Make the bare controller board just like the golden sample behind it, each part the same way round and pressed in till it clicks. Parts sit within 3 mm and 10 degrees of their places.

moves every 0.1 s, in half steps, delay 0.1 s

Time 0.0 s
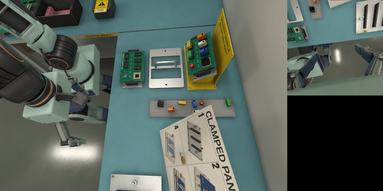C566 R440609276500600500509500400138e382529341

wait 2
Re484504486
Re473508477
Re472510475
Re478508480
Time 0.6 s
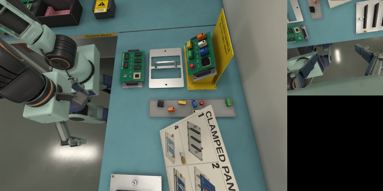C566 R440609276500600500509500400138e379530339

hold
hold
hold
B500497499
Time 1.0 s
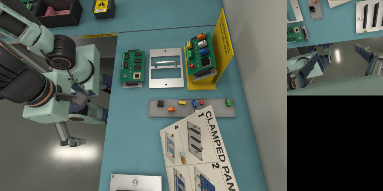C566 R440609276500600500509500400138e377531336

B500492496
B499486494
B499480491
B499474489
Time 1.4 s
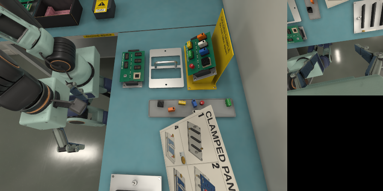C566 R439609272500600500508500400138e377531333

B499471487
B499467486
B498466485
B498465484
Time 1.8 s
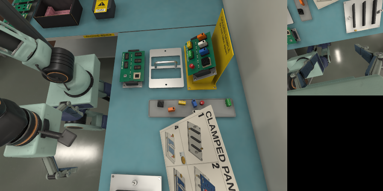C566 R437609257500600500504500400138e377531321

B498465484
B499467485
B499469487
B499473488
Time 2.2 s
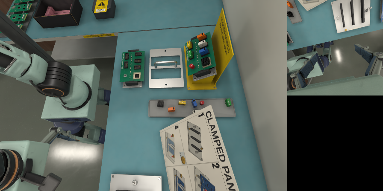C566 R433609240500600500499500400138e376531307

B499477490
B499483492
B499489495
hold
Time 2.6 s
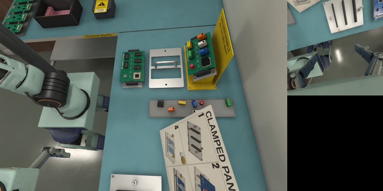C566 R431609229500600501496501400138e376531297

hold
hold
hold
hold
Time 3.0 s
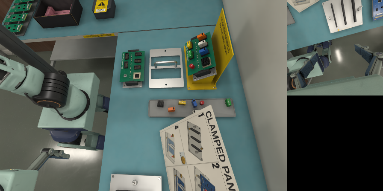C566 R431609229500600500496500400138e375531297

R502506505500496500460
R506512516499490502460
R517522542501478503460
R528532567500464504460
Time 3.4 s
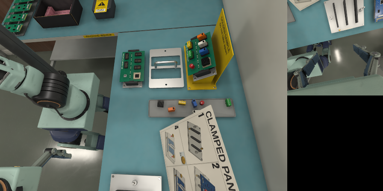C566 R432611232499600500502500400124e374531297

R540540589499454506460
R551548603499450506460
R563552606498448505460
R567554601498448504466
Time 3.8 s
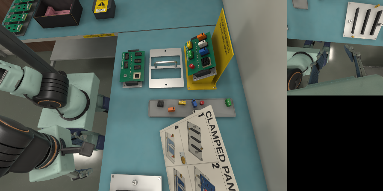C566 R441620251494600498535500406067e370533296

R573558597500448504500
R578558591498450504500
R584558587498448504500
R587554580498448504500
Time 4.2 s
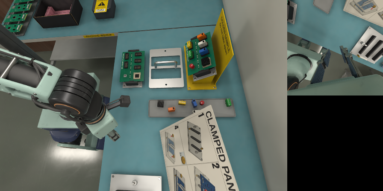C566 R457633271492599493568500427040e381530294

R595552572497448501500
R599550567496448500500
R603546560496448500500
R608540552496448500500
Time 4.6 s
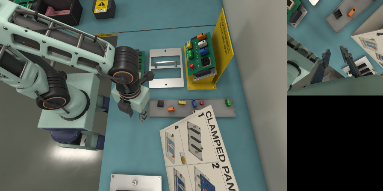C566 R477644287492599486591501458040e405527301

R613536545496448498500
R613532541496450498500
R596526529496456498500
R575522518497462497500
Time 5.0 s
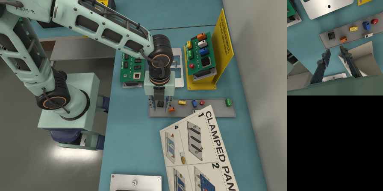C566 R500651296497598481600502495040e428531313

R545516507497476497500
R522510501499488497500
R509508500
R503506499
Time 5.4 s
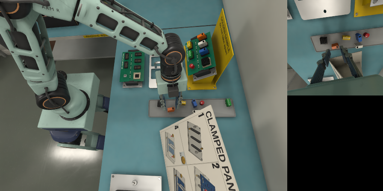C566 R508655298501598479599502511040e436535316

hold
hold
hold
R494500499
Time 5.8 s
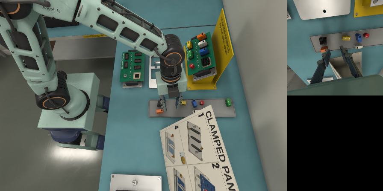C566 R508655298501598479599501510040e436535316

R484500497
R466502494
R451502492
R450502494
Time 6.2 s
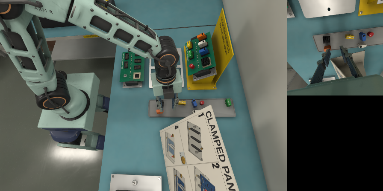C566 R503656297501598479599501511040e434534315

R465504496
R482504496
hold
hold
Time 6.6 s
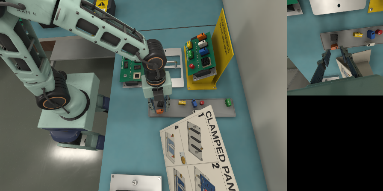C566 R497656296502598479599501511040e428531313

R500500500
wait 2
R498506499498500499500
R497512501498498499500
R499518502e510504513
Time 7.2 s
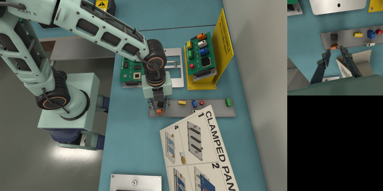C566 R496657296501598479599501510040e428531313

R500522500
R500520500
R500516500
R500510500
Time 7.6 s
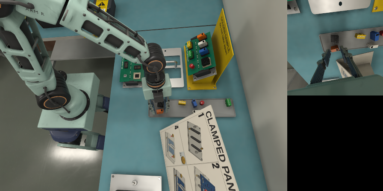C566 R496661296502598479599501511040e431533316

R500504500
hold
R500500500500500500482
hold
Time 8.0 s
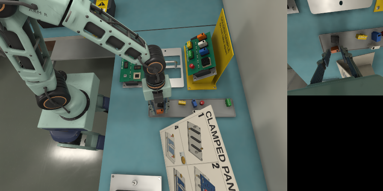C566 R496662296502598479599501511040e432533316

hold
hold
hold
R500500500500500500492
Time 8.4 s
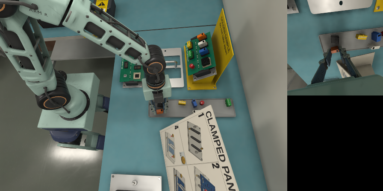C566 R496662296502598479599501511030e432533316

hold
hold
R500490500
R500478500
R498462504
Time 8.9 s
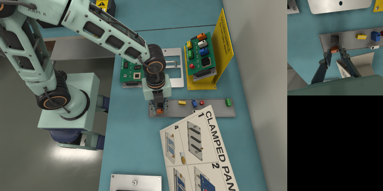C566 R496661296502598479599501511030e431533316

R495452511
R490446533500502500500
R482446556500504500500
R476452581500506500500
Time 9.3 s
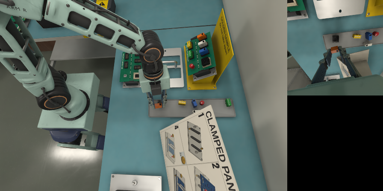C566 R495650301502598479599500510030e424530313

R468464597499506502500
R465480609499506502500
R464492613501506503500
R464500613502506501500
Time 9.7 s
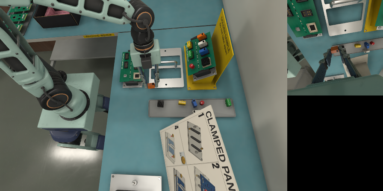C566 R488643322501597477600500506030e417529313

R464502613502506501500
R465500611502506501500
R465502611502506501500
R465508611502506501500
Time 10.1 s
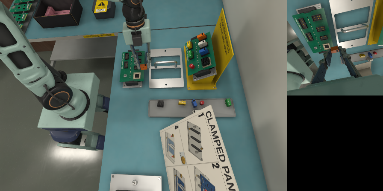C566 R480643347500597478600500502030e418530319

R467514606502506501500e512516553
R472522590502506501500
R477528573500504500500
R487526545502504501500
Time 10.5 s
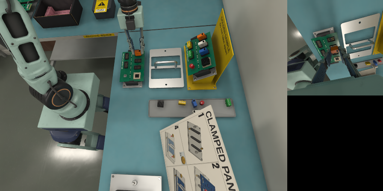C566 R474647368499597477600500497030e420533330

R494520524
R499512508
R499506502
hold
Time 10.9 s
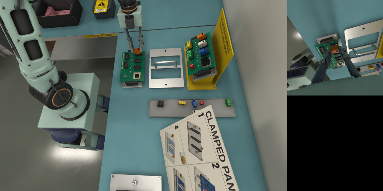C566 R472651373499598478600501496030e422535335

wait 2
R500502500
R502508501
R502510501
R500510500
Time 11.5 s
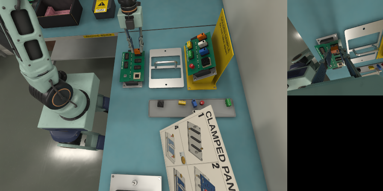C566 R473652373499598478600501496030e423535335

R500510500
R500510500
R500510500
R500510500
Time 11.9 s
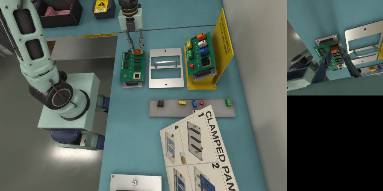C566 R473654373498598478600501496030e423536336

R500510500
R500510500
R500500500
hold
hold
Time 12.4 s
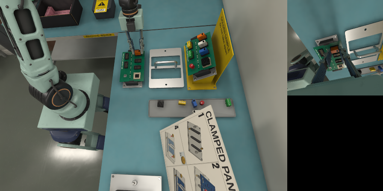C566 R473654373498598478600501496030e424536336

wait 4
R500498500
hold
hold
R500498500500500500515
R500498500500500500508
hold
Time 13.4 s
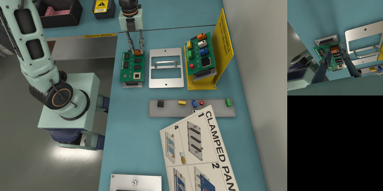C566 R473654373498598478600501496031e424536336

hold
R500496500
R498486499
R500472496
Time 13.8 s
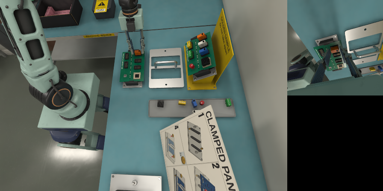C566 R473654373498598478600501496038e423536336

R504462486
R513460464500502500500
R524462436500506500500
R533474414500506500500
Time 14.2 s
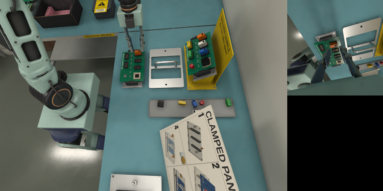C566 R474646369499598478600500495038e421533331

R541488400500506500500
R550496395498506499500
R557500394498506499500
R563500396498506499500
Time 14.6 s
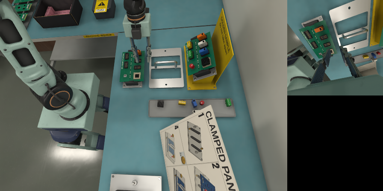C566 R482643349498598479600500491038e420531322

R569500401500506500500
R576502407498506499500
R579508410498506499500
R583518416498506499500
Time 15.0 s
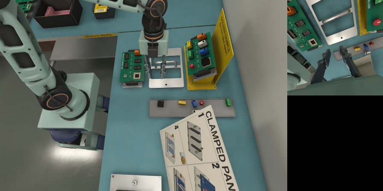C566 R497643327496598479599501486038e426532320

R585530419499506497500e572530516
R581540430499506497500
R569544447499506497500
R545540467499504497503
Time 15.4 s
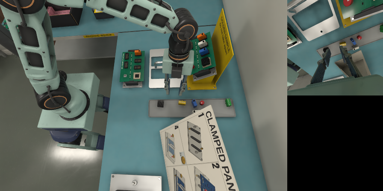C566 R515649310495598479598501481038e441538322

R524532484
R511522496
R502510501
R499504502
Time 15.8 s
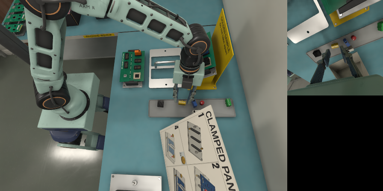C566 R521656305495598479598500479041e449543322

R499502502500500500500
hold
hold
hold
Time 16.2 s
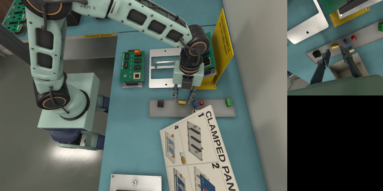C566 R521657305495598479598500479041e449543323

R502506501
R502512501
R500520500
R500522500
R500522500
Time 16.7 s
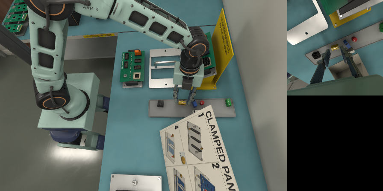C566 R521659305495598479598500479041e450544323

R501516498
R500510500
R500504500
hold
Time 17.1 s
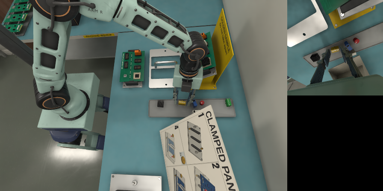C566 R521663305495598479598500479041e452545323

R500500500500500500481
hold
hold
hold
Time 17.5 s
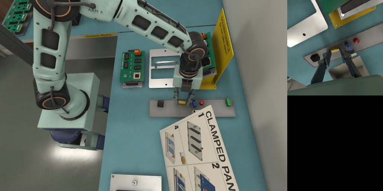C566 R521663305495598479598500479030e452545323

hold
hold
hold
hold
R496490500500504500500
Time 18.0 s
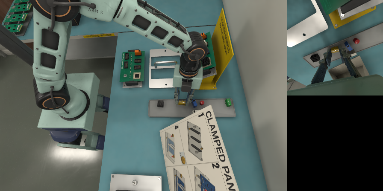C566 R521663305495598479598500479030e452545323

R483478504500510500500
R458464510500520500500
R435456520500530500500
R412454531500538500500
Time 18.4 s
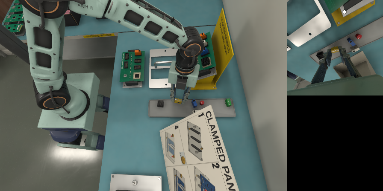C566 R515658307494598480595500469030e448542323

R396460542501544503500
R395474550501546503500
R399488556501548503500
R407496564501546503500
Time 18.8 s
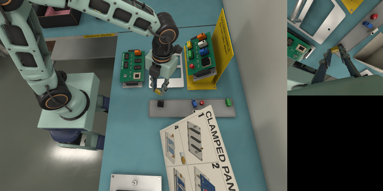C566 R494650316488598483580499440030e431534321

R412500571501546503500
R420500578501546503500
R429500582501546503500
R434502591501546503500
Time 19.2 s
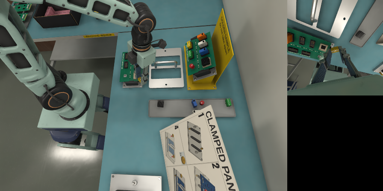C566 R476650332483598488555499417030e421530318

R440502598501546503500
R448500604502546501500
R455500607502546501500
R461504603502544501500e496508533
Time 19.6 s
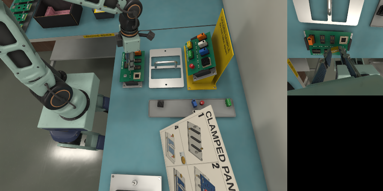C566 R463650353480598494523499403030e417530320

R472510590502538501500
R485510563502528501500
R493510536502518501500
R498506514503508499500
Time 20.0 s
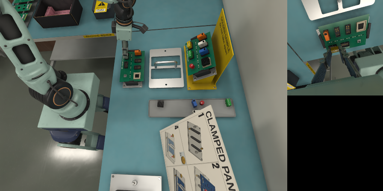C566 R458652370478598499498498400030e417531327

R500504504
hold
hold
hold
hold
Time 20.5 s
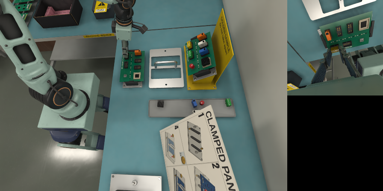C566 R458653371479598500496499400030e417532328

R500502500
R500504500
R500506500
R500508500
R500510500
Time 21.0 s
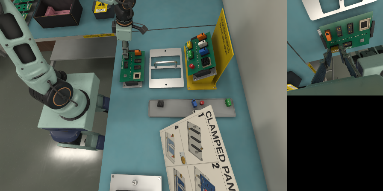C566 R458654371479598500496499400030e418532328

R500510500500502500500
R500510500
R500510500
R500510500500500500500
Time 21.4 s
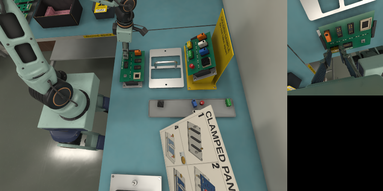C566 R458655371478598500496499400030e418532329

R500500500
hold
hold
hold
hold
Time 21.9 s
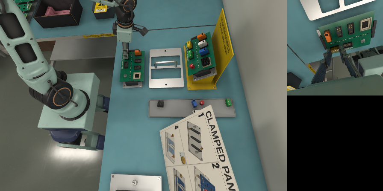C566 R458655371478598500496499400030e418532329

hold
hold
R500498500
hold
hold
R500498500500500500514
R500498500500500500508
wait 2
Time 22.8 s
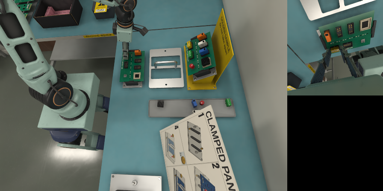C566 R458655371478598500496499400038e418532329

R500496500
R500486500
R503472497
R510462491
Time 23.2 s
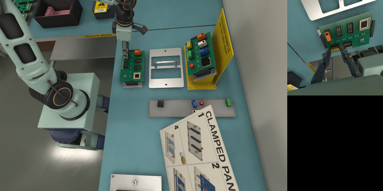C566 R458653371478598500496499400038e418532328

R527460479501502498500
R547464462500504496500
R568474445498506495500
R585486435499506493500
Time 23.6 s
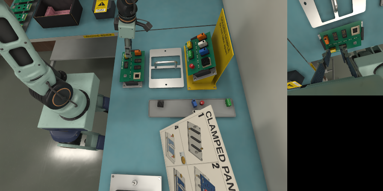C566 R466645365481598501494500400038e416530323

R590496428501506494489
R593500427499506493500
R594502425499506493500
R593502427499508493500
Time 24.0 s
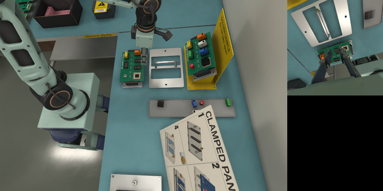C566 R485644349485599501489500401027e422531323

R591500426499508493500
R594500425497506492500
R592500429497506492500e552522512
R592500429499506493500e555526509
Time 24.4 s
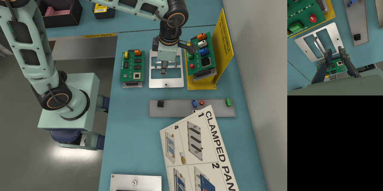C566 R505644333489599501484500401027e433535325

R594504425500506491500e560530502
R591508426500506491500
R590518430497506492500
R589532432497506492500
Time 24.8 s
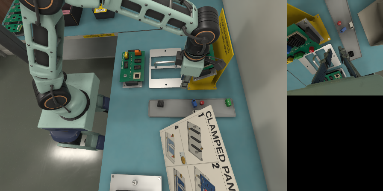C566 R525645317494600501479500402027e446542325

R581542439499506493500
R563544451499506493500
R542540468499504493500
R522530485
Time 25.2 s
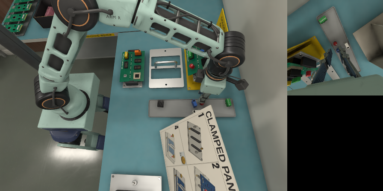C566 R541654304498600500475500403027e461552322

R508520497
R501510503
R499504502
hold
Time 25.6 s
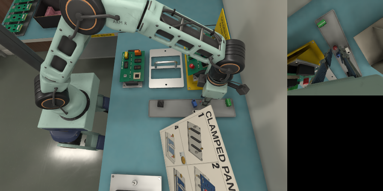C566 R543657303499600500475500403027e464555322

hold
R501506503500504500500
R500514500
R500522500
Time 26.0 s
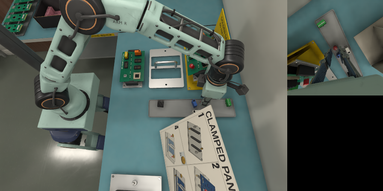C566 R543658304499600500473500404027e464555322

R500526500
R500526500
R500522500
R500512500
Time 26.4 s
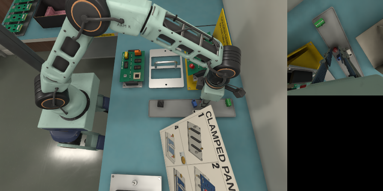C566 R543664304499600500473500404027e465556322

R500504500
hold
R500500500499502497483
hold
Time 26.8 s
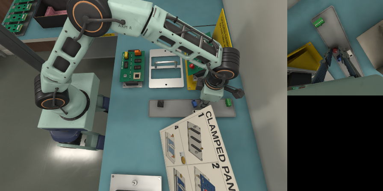C566 R543665304499600500473500404027e466557322

R500500500500500500500
R500500500
hold
hold
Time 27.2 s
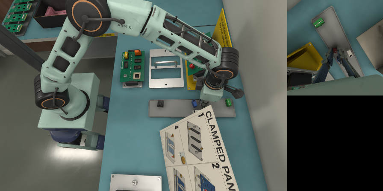C566 R543665304500600500472500404017e466557322

R500500500500500500492
hold
hold
R500490500
R500478500
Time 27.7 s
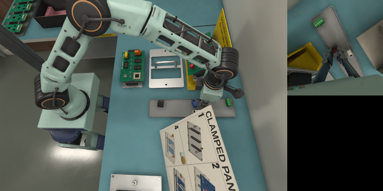C566 R543665304500600500472500404017e466557322

R497462501500496500500
R489452504500488500500
R472446514500470500500
R451444522499454502500
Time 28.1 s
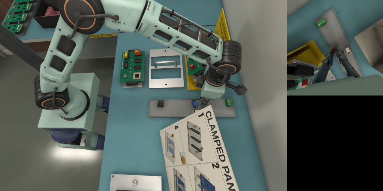C566 R542657304500600500477500403017e462553322

R431450529499440502500
R414462537499428502500
R408478541499426502500
R405492542501426503500
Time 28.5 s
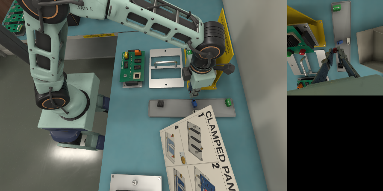C566 R528647310501600500520500402017e447541319

R405498542501426503500
R403500543499426502500
R405500543499426502500
R405500542501426503500
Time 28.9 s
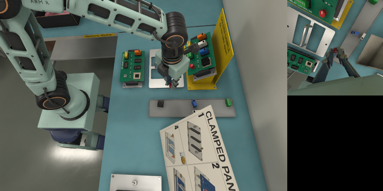C566 R507646319501600500569500428017e430532315

R404500541501426503500
R405500542499426502500
R405500543499426502500
R403500543501426503500
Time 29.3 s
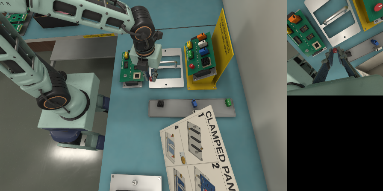C566 R486646329500600500597500476017e414528309

R405506542501426503500
R410514541501426503500
R422522534501434503500
R438526527501442503500
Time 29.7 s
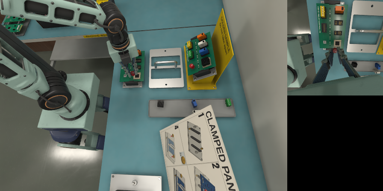C566 R466647338500600500595500532017e402527304

R462524518501460503500
R480522511499478502500
R494514504500492500500
R497506501
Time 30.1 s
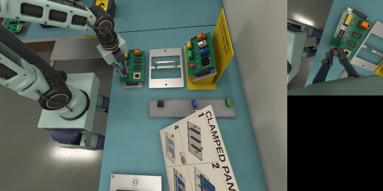C566 R456652342499600500580501560017e401527303

hold
hold
hold
R500502500
R500504500
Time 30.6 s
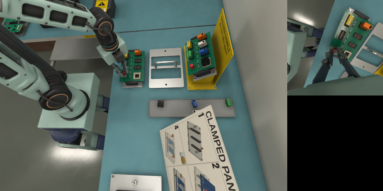C566 R456653342499600500579501561017e401527303

R500506500500498500500
R500508500
R500508500
R502510501
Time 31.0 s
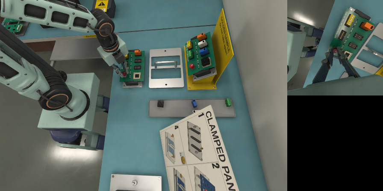C566 R456654342499600500579501562017e402527304

R502510501
R500510500
R500510500
R500510500
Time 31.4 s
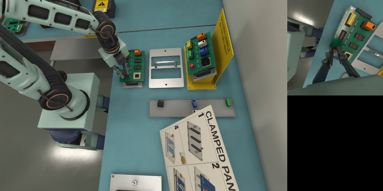C566 R456656342499600500579501562017e403527305

R500510500
R500500500
hold
hold
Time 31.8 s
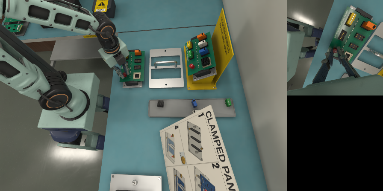C566 R456657342499600500579501562017e403527305

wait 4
R500498500
hold
hold
R500498500500500500514
R500498500500500500508
hold
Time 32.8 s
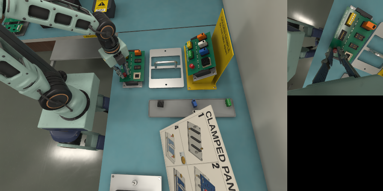C566 R456657342499600500579501561021e403527305

hold
R500494500
R500486500
R507476494500504500500
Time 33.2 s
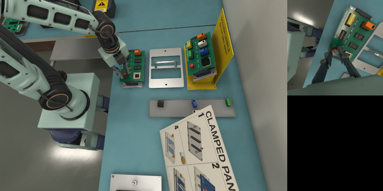C566 R456655342499600500579501561025e403527305

R518468484500512500500
R537472466500524500500
R561482446500538500500
R581492430499546502500
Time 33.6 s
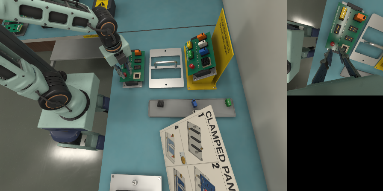C566 R462650337499600500586500551025e400527303

R592498420500548500500
R596504415498548499512
R596508415498548499500
R592518420498546499500
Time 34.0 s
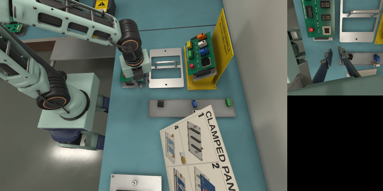C566 R481649319498600501599501517027e410527306

R578528431499544497500
R558532447499536497500
R533528469498522499500
R517522486498512499500
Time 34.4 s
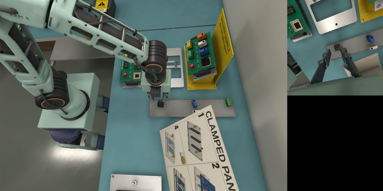C566 R496655306498600501599502487037e426531310

R506512496
R500506500
R499502502499500497500
hold
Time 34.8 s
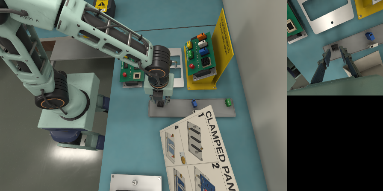C566 R498657305499600501599501484037e430532310

hold
hold
R500506500
R500512500
R500520500
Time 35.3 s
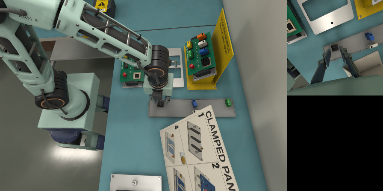C566 R498658305500600500599500484037e430532311

R500524500
R500524500
R500518500
R500510500
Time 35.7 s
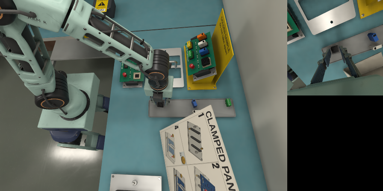C566 R498663305500600500599501484037e433533311

hold
R500502500
R501502498499500502482
hold
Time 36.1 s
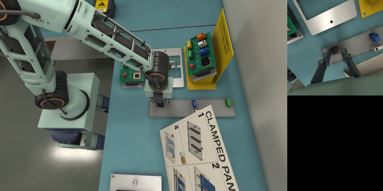C566 R498664305500600500599500484037e434534311

R500500500500500500500
hold
hold
hold
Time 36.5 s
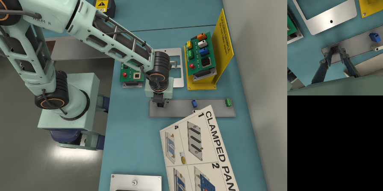C566 R498664305499600500599501484027e435534312

hold
hold
R497490503500506500500
R492478508500514500500
R481464522500532500500
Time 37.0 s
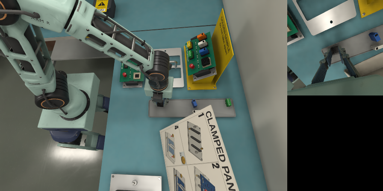C566 R497663306499600500598501481027e434533312

R472456540500550500500
R461456555500564500500
R450462563499572502500
R448476569501574503500
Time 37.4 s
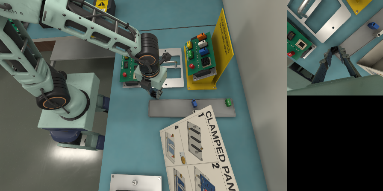C566 R490654315500600500583500444027e423530311

R446488573502576501500
R447496571502576501500
R446500568502574501500
R454506561502572501500
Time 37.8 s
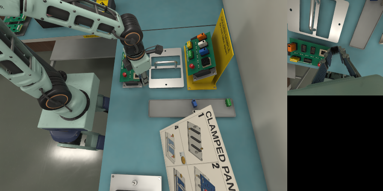C566 R479651330500600500541500409027e413528309

R462510553502566501500
R473510536501550503500
R485508520502530501500
R494506508502514501500
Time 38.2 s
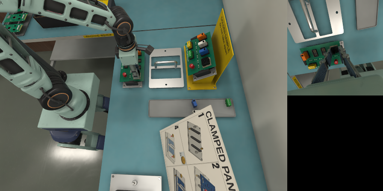C566 R471653340500600499500499400027e411528310

hold
R500502500
hold
hold
hold
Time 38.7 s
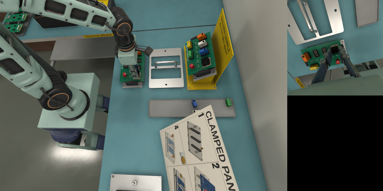C566 R471654340499600500496500400027e411528310

hold
R500502500
R500506500
R500510500
R500510500
R500508500
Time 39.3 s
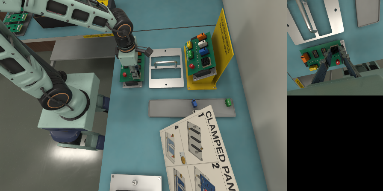C566 R471655340499600500496500400027e412528311

R500508500
R500508500
R500508500
R500510500
R500500500
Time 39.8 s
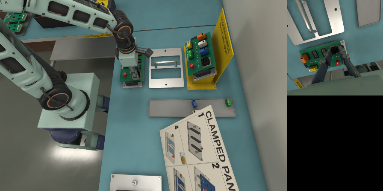C566 R471656340500600500496500400027e413528311

hold
hold
hold
hold
hold
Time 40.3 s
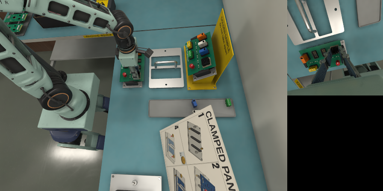C566 R471656340499600500496500400027e412528311

hold
R500498500
hold
hold
R500498500500500500515
R500498500500500500508
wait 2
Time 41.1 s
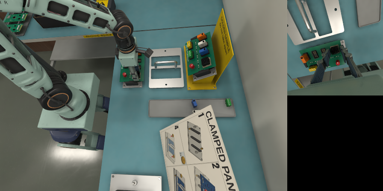C566 R471656340500600500496500400039e412528311

hold
hold
R500496500
R500486500
R504474500500502500500
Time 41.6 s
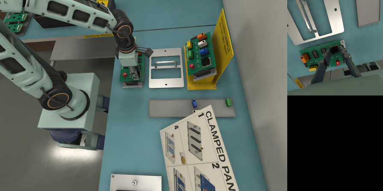C566 R471655340499600500496500400035e412528311

R511464496499508497500
R531460489499522497500
R555462480500538496500
R580474472498548495500
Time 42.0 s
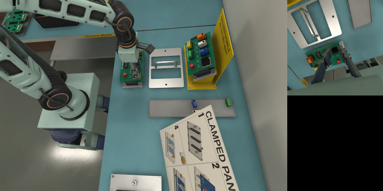C566 R476648339501600500484500401035e409527308

R595486463496556494500
R601496453496558494505
R602500446495558491500
R595502441495558491500
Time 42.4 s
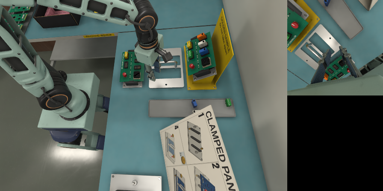C566 R496645330504600496445499416038e418529313

R593500438492558492500
R590502430492558492500
R587506425492558492500
R581514420492560494500
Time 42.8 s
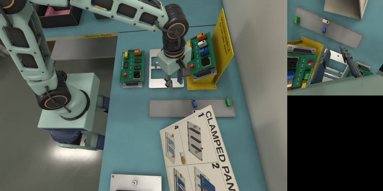C566 R516645316505599489415499448040e432534319

R577526418491560496500
R566536424493554497500
R550540435493546497500
R533536455495534498500
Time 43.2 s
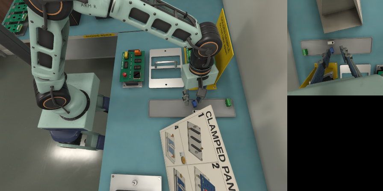C566 R531651299500598481401498487040e450544323

R518530479497520497500
R506520492
R501510498
R500504500498500499500
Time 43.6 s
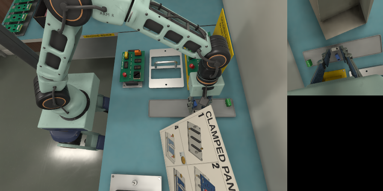C566 R535657294499598480400499501040e458550324

hold
hold
hold
R500506500
R500512500
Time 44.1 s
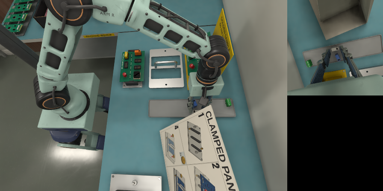C566 R535657294499598479400499501040e458550324

R500518500
R500522500
R500520500
R500514500
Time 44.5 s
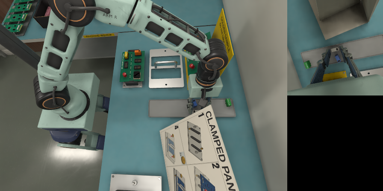C566 R535661294499598479400499501040e459551325

R500508500
hold
hold
R500500500501500498482
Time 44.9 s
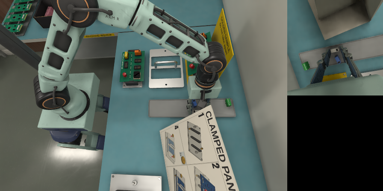C566 R535663294499598479400499501040e460552325

hold
hold
hold
hold
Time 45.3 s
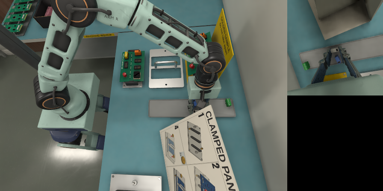C566 R535663294500598479400500501030e460551325

hold
hold
hold
R500490500
R499478502500498500500
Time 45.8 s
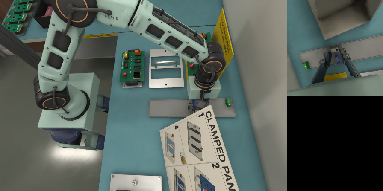C566 R535663294499598479400500501030e460551325

R498460504500496500500
R496448505500490500500
R483440514499472502500
R470438528499454502500
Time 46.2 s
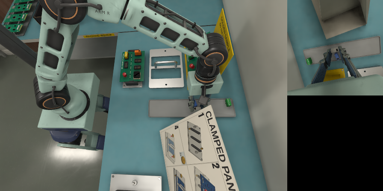C566 R534653295501598479400500494030e456548324

R457444544500438500500
R448452554500428500500
R441468559499424502500
R441484559501424503500
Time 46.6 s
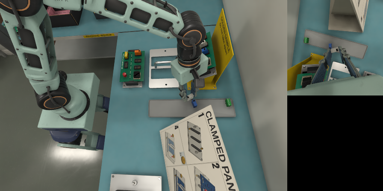C566 R524642305511598482414500448030e439537320

R441496559501424503500
R442498558501424503500
R444500558499424502500
R444500558499426502500
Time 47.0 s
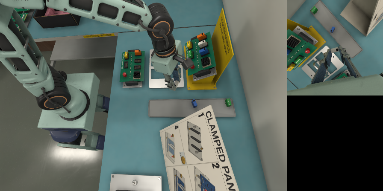C566 R511641318519598491457500410030e424530314

R442500558501426503500
R441500559501422503500
R443500560502422501500
R446500559502424501500
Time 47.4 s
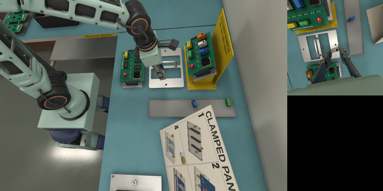C566 R499641331520598502513499401030e413528309

R446500559501424503500
R446500559501424503500
R445502561502422501500
R447504557500424500500
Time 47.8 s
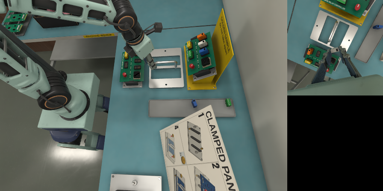C566 R487641344515598513565500424030e407527306

R446514559500422500500
R448528558501424503500
R457536549501430503500
R468538538502440501500
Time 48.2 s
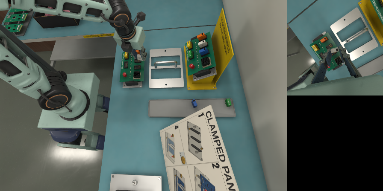C566 R476645357505598519596501471030e407527307

R481532524502462501500
R491526511500482500500
R497516503500492500500
R498506499
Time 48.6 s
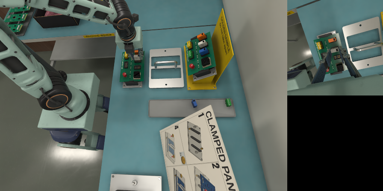C566 R472652361500598520600501496030e413528312

hold
R500500500
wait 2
R502502501
hold
R500506500
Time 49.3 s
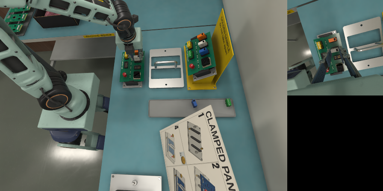C566 R472652361500598520600501496030e413528312

R500508500
R500510500
R500510500
R500510500
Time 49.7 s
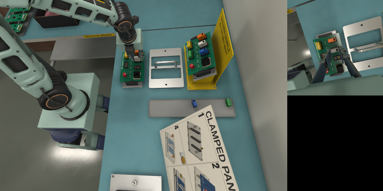C566 R472654361500598520600501496030e414528313

R500510500
R500510500
R500512500
R500500500
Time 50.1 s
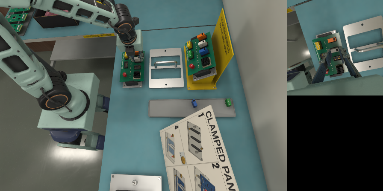C566 R472655361500598521600501496030e415528313

hold
hold
hold
hold
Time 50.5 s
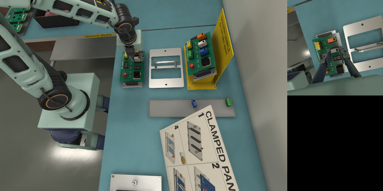C566 R472655361500598521600501496030e415529313

hold
hold
R500498500
hold
hold
R500498500500500500514
R500498500500500500508
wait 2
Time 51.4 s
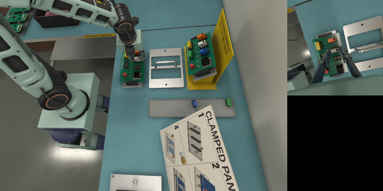C566 R472655361500598521600501496041e415528313

R500496500
R500486500
R501476498
R501468498500502500500
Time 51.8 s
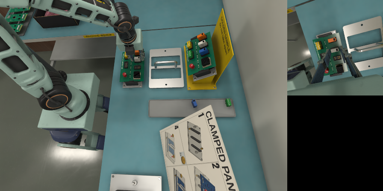C566 R472653361500598521600501496038e414528312

R514470489498510499500
R527482473496522500500
R549492454495536502500
R570496435493544501500
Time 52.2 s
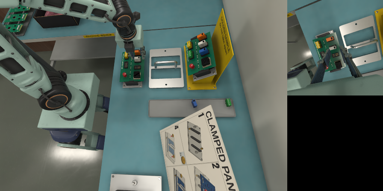C566 R475648358502598519599500488038e411528310

R585500421492550503503
R591500416492552503500
R592500414492552503500
R592500414490550502500
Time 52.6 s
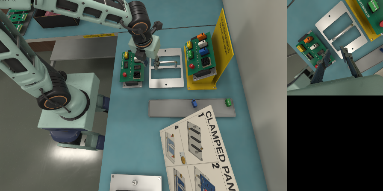C566 R492647342505599513589501454041e418529312

R592502414492550503500
R594500415494552504500
R594506415493552506500
R594516415493552506500
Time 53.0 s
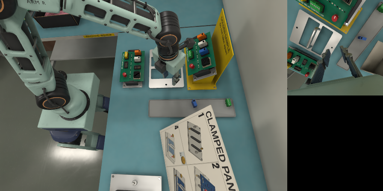C566 R512647324505600506565501424041e432533315

R587528420494548504500
R571534433496544505500e578550512
R552536451497536503500
R531532474497522501500
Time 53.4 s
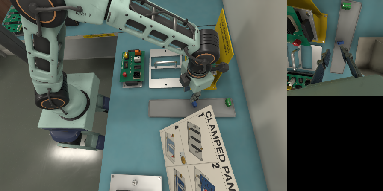C566 R530652306500600500533500406041e452543317

R513522490498510499500
R503512497
R500506500501500498500
hold
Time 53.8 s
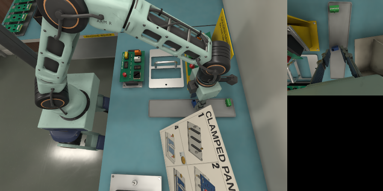C566 R534657303499600499523500403041e458548318

hold
hold
R499504502
R500512500
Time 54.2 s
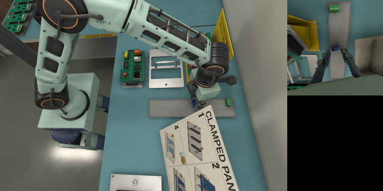C566 R534658303500600500523500403041e457548318

R502518501
R500522500
R500518500
R500512500
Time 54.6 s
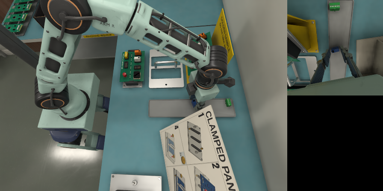C566 R534662303499600500523500403041e459549318

R500508500
hold
R500502500
R500500500500500500481
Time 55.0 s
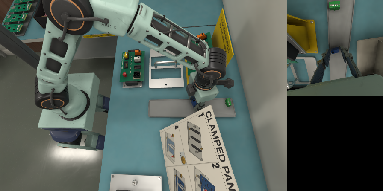C566 R534663303500600500523500403041e459550318

hold
R500500500
hold
hold
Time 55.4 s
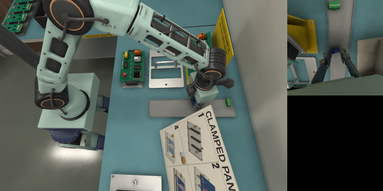C566 R534663303500600500523500403030e459550318

hold
hold
hold
R496490505500504500500
R487478510500512500500
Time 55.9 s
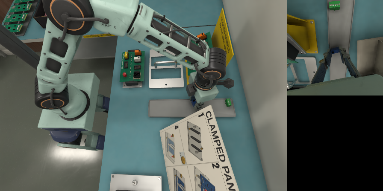C566 R534663303499600500523500403030e459550318

R471462522500530500500
R451452537500548500500
R430442555499562502500
R416438568499570502500
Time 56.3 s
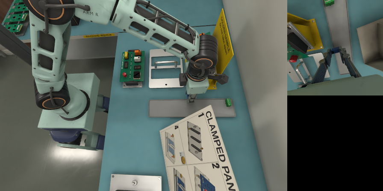C566 R526654309500600500496500400030e451544320

R410442572499572502500
R408452571501572503500
R408468571501570503500
R408482571501570503500
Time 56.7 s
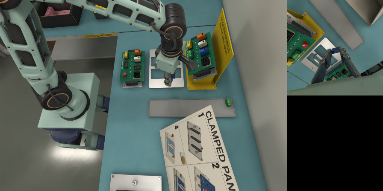C566 R507643325500600500445500417030e431534322

R407494573499572502500
R409504574501574503500
R410518572501572503500
R414530567501570503500
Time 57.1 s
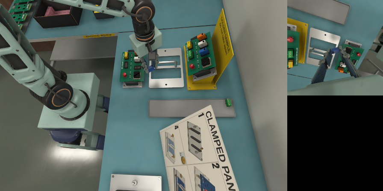C566 R487642340500600499410500457030e416529317

R429534556500564500500
R446536544502554501500
R467530525502534501500
R484524512502518501500
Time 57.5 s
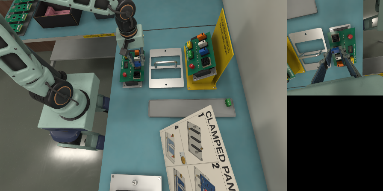C566 R473650351499600499400499499030e412528316

R496514505
hold
R500502500
hold
hold
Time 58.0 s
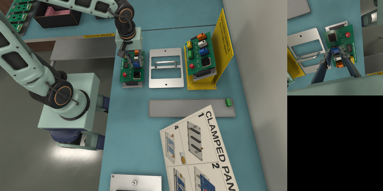C566 R472652352499600500400499504030e412529317

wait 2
R500502500
R500506500
R500510500
R500510500
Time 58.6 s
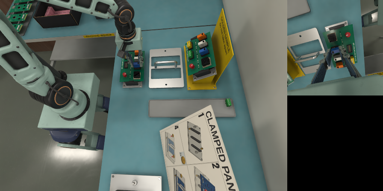C566 R472653353499600500400499504030e412529318

R500510500
R500510500
R500510500
R500508500
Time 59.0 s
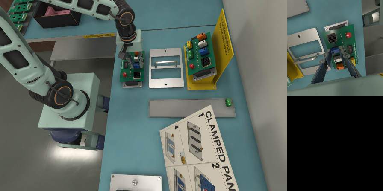C566 R472655352499600500400499504030e413529319

R500500500
hold
hold
hold
hold
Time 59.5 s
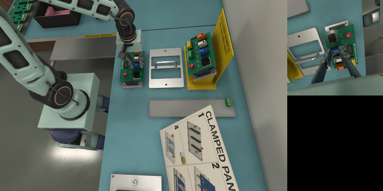C566 R472655352499600500400499504030e413529319

hold
hold
R500498500
hold
hold
R500498500500500500515
R500498500500500500508
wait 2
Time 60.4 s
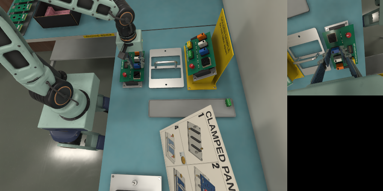C566 R472655352499600500400499504038e413529319

R500496500
R500490500
R500482500
R500474500
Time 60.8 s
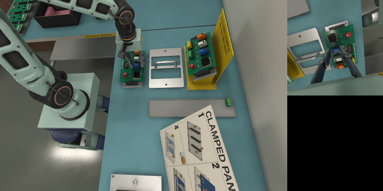C566 R472653352499600500400499504038e413529318

R510470493
R527468483499502502500
R550468471
R571472461501502503500
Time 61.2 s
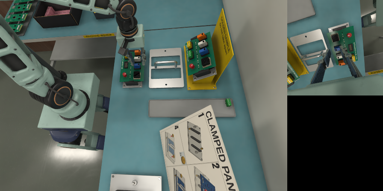C566 R476647350499600500400499504038e412528315

R586476453501502503500
R600480446501502503500
R608484442501502503487
R613488440501502503500
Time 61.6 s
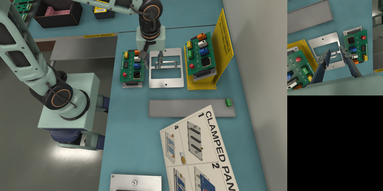C566 R495641339496600501400496506038e419531321

R615492441501502503500
R614496443502502501500
R614500445502502501500
R610504448502502501500
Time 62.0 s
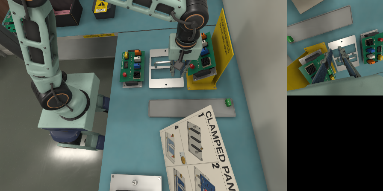C566 R520640327493600503400493507025e439539328

R607508451
R601510454500500500500
R592514459500498500500
R589522462499496497500
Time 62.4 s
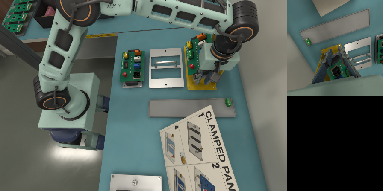C566 R543641316491600503401491507025e461553327

R584528463498496495500
R579532465499494493500
R572538466499492493500
R562542468498492490500
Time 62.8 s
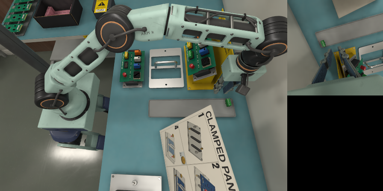C566 R560648308493600502400493503025e476569320

R550540476498492490500
R534532482497492492500
R522524490496494494500
R511514496
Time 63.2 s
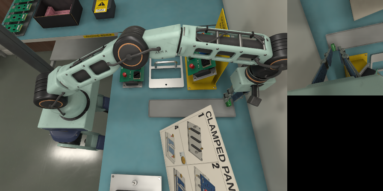C566 R569656302497600500400497497025e483581314

R503506499
R500504500501500498500
hold
hold
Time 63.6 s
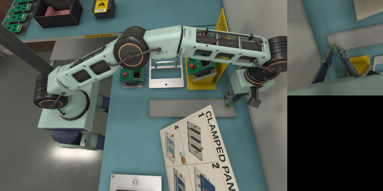C566 R570658302499600500400499497025e484582314

hold
R500504500
R498512499
R498520499
R500524500
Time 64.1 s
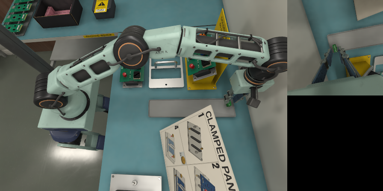C566 R570659302499600500400499497025e483581315

R501520503
R499516502
R500510500
hold
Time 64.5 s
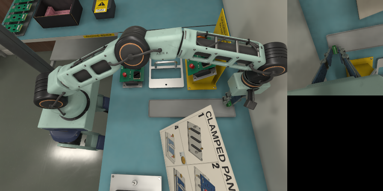C566 R570663302499600500400499497025e484582315

hold
R500500500500502500484
hold
R500500500500500500500
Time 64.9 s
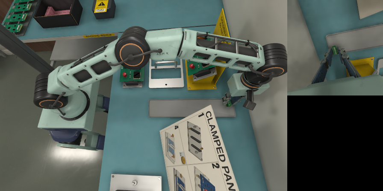C566 R570664302499600500400499497022e484583315

hold
hold
hold
R500500500500500500493
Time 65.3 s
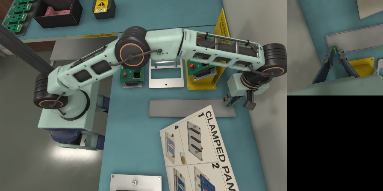C566 R570664302499600500400499497015e484583315

hold
hold
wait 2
R500494500
R500486500
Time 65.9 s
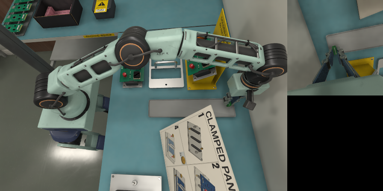C566 R570664302499600500400499497015e484583315

R500476500
R497468501500498500500
R494458504503492503500
R489446510504486506500
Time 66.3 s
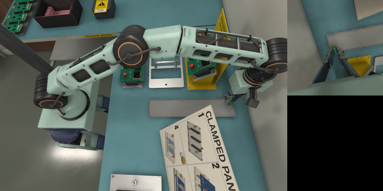C566 R569658303499600500400499496015e483581315

R480440515506478507500
R469442521508468506500
R456450526508460506500e473454517
R448456530507456503500
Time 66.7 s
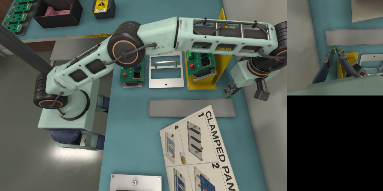C566 R565646306495600504403496476015e481577313

R440464533505454502500
R436474531504452500500
R432484531503448499500
R429488532503448499500
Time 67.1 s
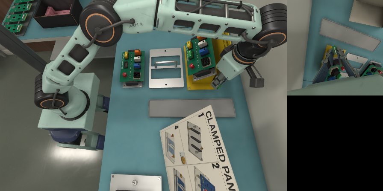C566 R551639313493600506417498444015e471562319

R424490534503444497500
R419494536503442497500
R417498536502442496500
R417500536502442496500
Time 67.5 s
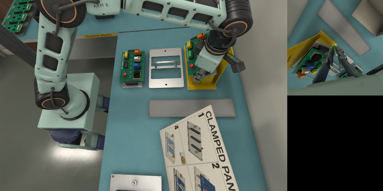C566 R534637321494600506448502414015e456547321

R417500536502442496500
R417500536502442496500
R419502536502442496500
R416504537501440498500
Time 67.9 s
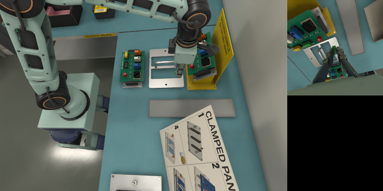C566 R516638329496600504490504401015e439537319

R416504537501440498500
R416506537501440498500
R419506535501442498500
R419508536499442497500
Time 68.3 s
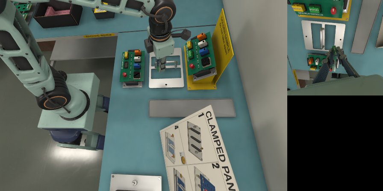C566 R498639337497600503535504407015e425531315

R419510536499442497500
R420512537501442498500
R421516535500440500500
R422518538500438500500
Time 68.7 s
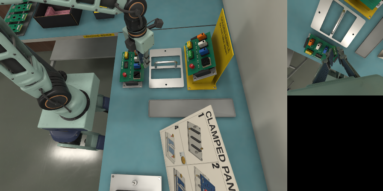C566 R480641345498600502572503431015e414528311

R424522539501440498500
R429526537501442498500
R437530534498446499500
R449530528498452499500
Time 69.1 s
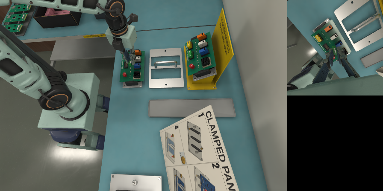C566 R465646353500600501595501469015e407527308

R462528523500462500500
R473524517502472501500
R487516510500486500500
R495510502500494500500
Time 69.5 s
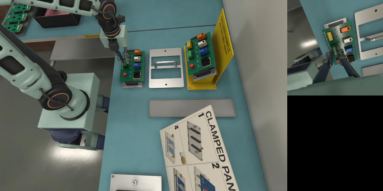C566 R457652357500600500600500495015e407527310

R500504500
hold
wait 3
R500502500
R500506500
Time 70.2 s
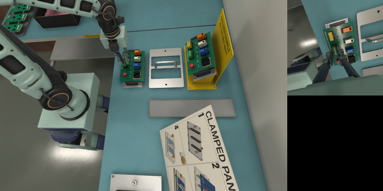C566 R457653357500600500600500496015e408527310

R500508500
R500510500
R500510500
R500510500
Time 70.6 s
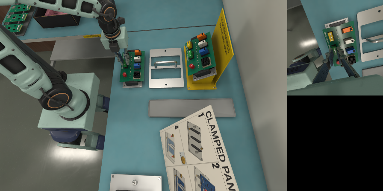C566 R457655357500600500600500496015e408528311

R500510500
R500508500
R499510502
R500500500
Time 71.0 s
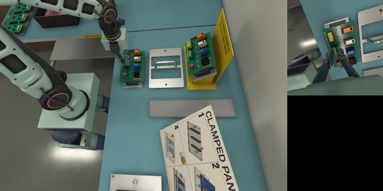C566 R457656357500600500600500496015e409528312

hold
hold
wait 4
R499498502
hold
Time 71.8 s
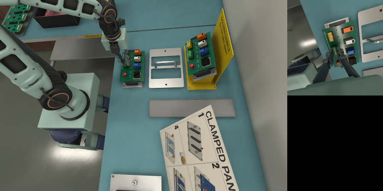C566 R457656357500600500600500496015e409528312

hold
R500498500500502500514
R500498500500502500508
hold
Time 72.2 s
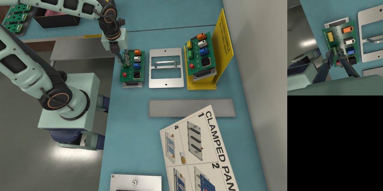C566 R457656357500600500600500496017e409528312

hold
R500496500
R500486500
R500470500
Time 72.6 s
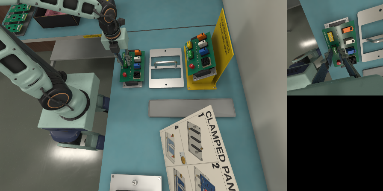C566 R457655357500600500600500495023e409528311

R500456500
R496438500
R487422501
R482414501499500502537
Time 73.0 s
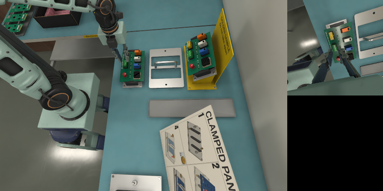C566 R457646357500600500600500495023e403527307

R480416500
R485430500
R487448501
R493472501
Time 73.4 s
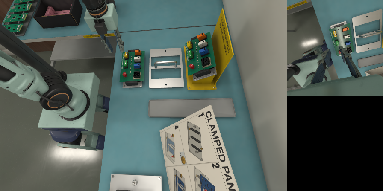C566 R453628357500600500600500495043e394527299

hold
R500498500
hold
hold
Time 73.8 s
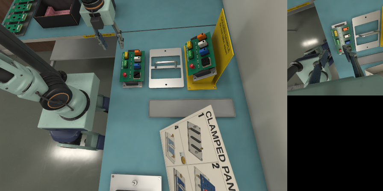C566 R452624358499600500600501495060e393528298

hold
hold
hold
hold
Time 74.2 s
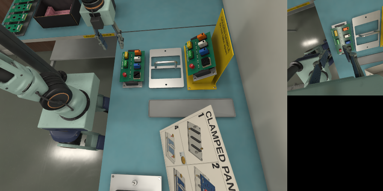C566 R452624358499600500600501495060e393528298

hold
hold
hold
hold
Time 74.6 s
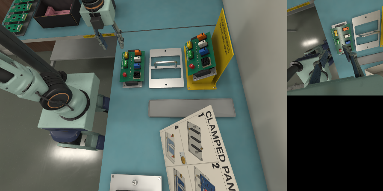C566 R452624358499600500600501495060e393528298

done
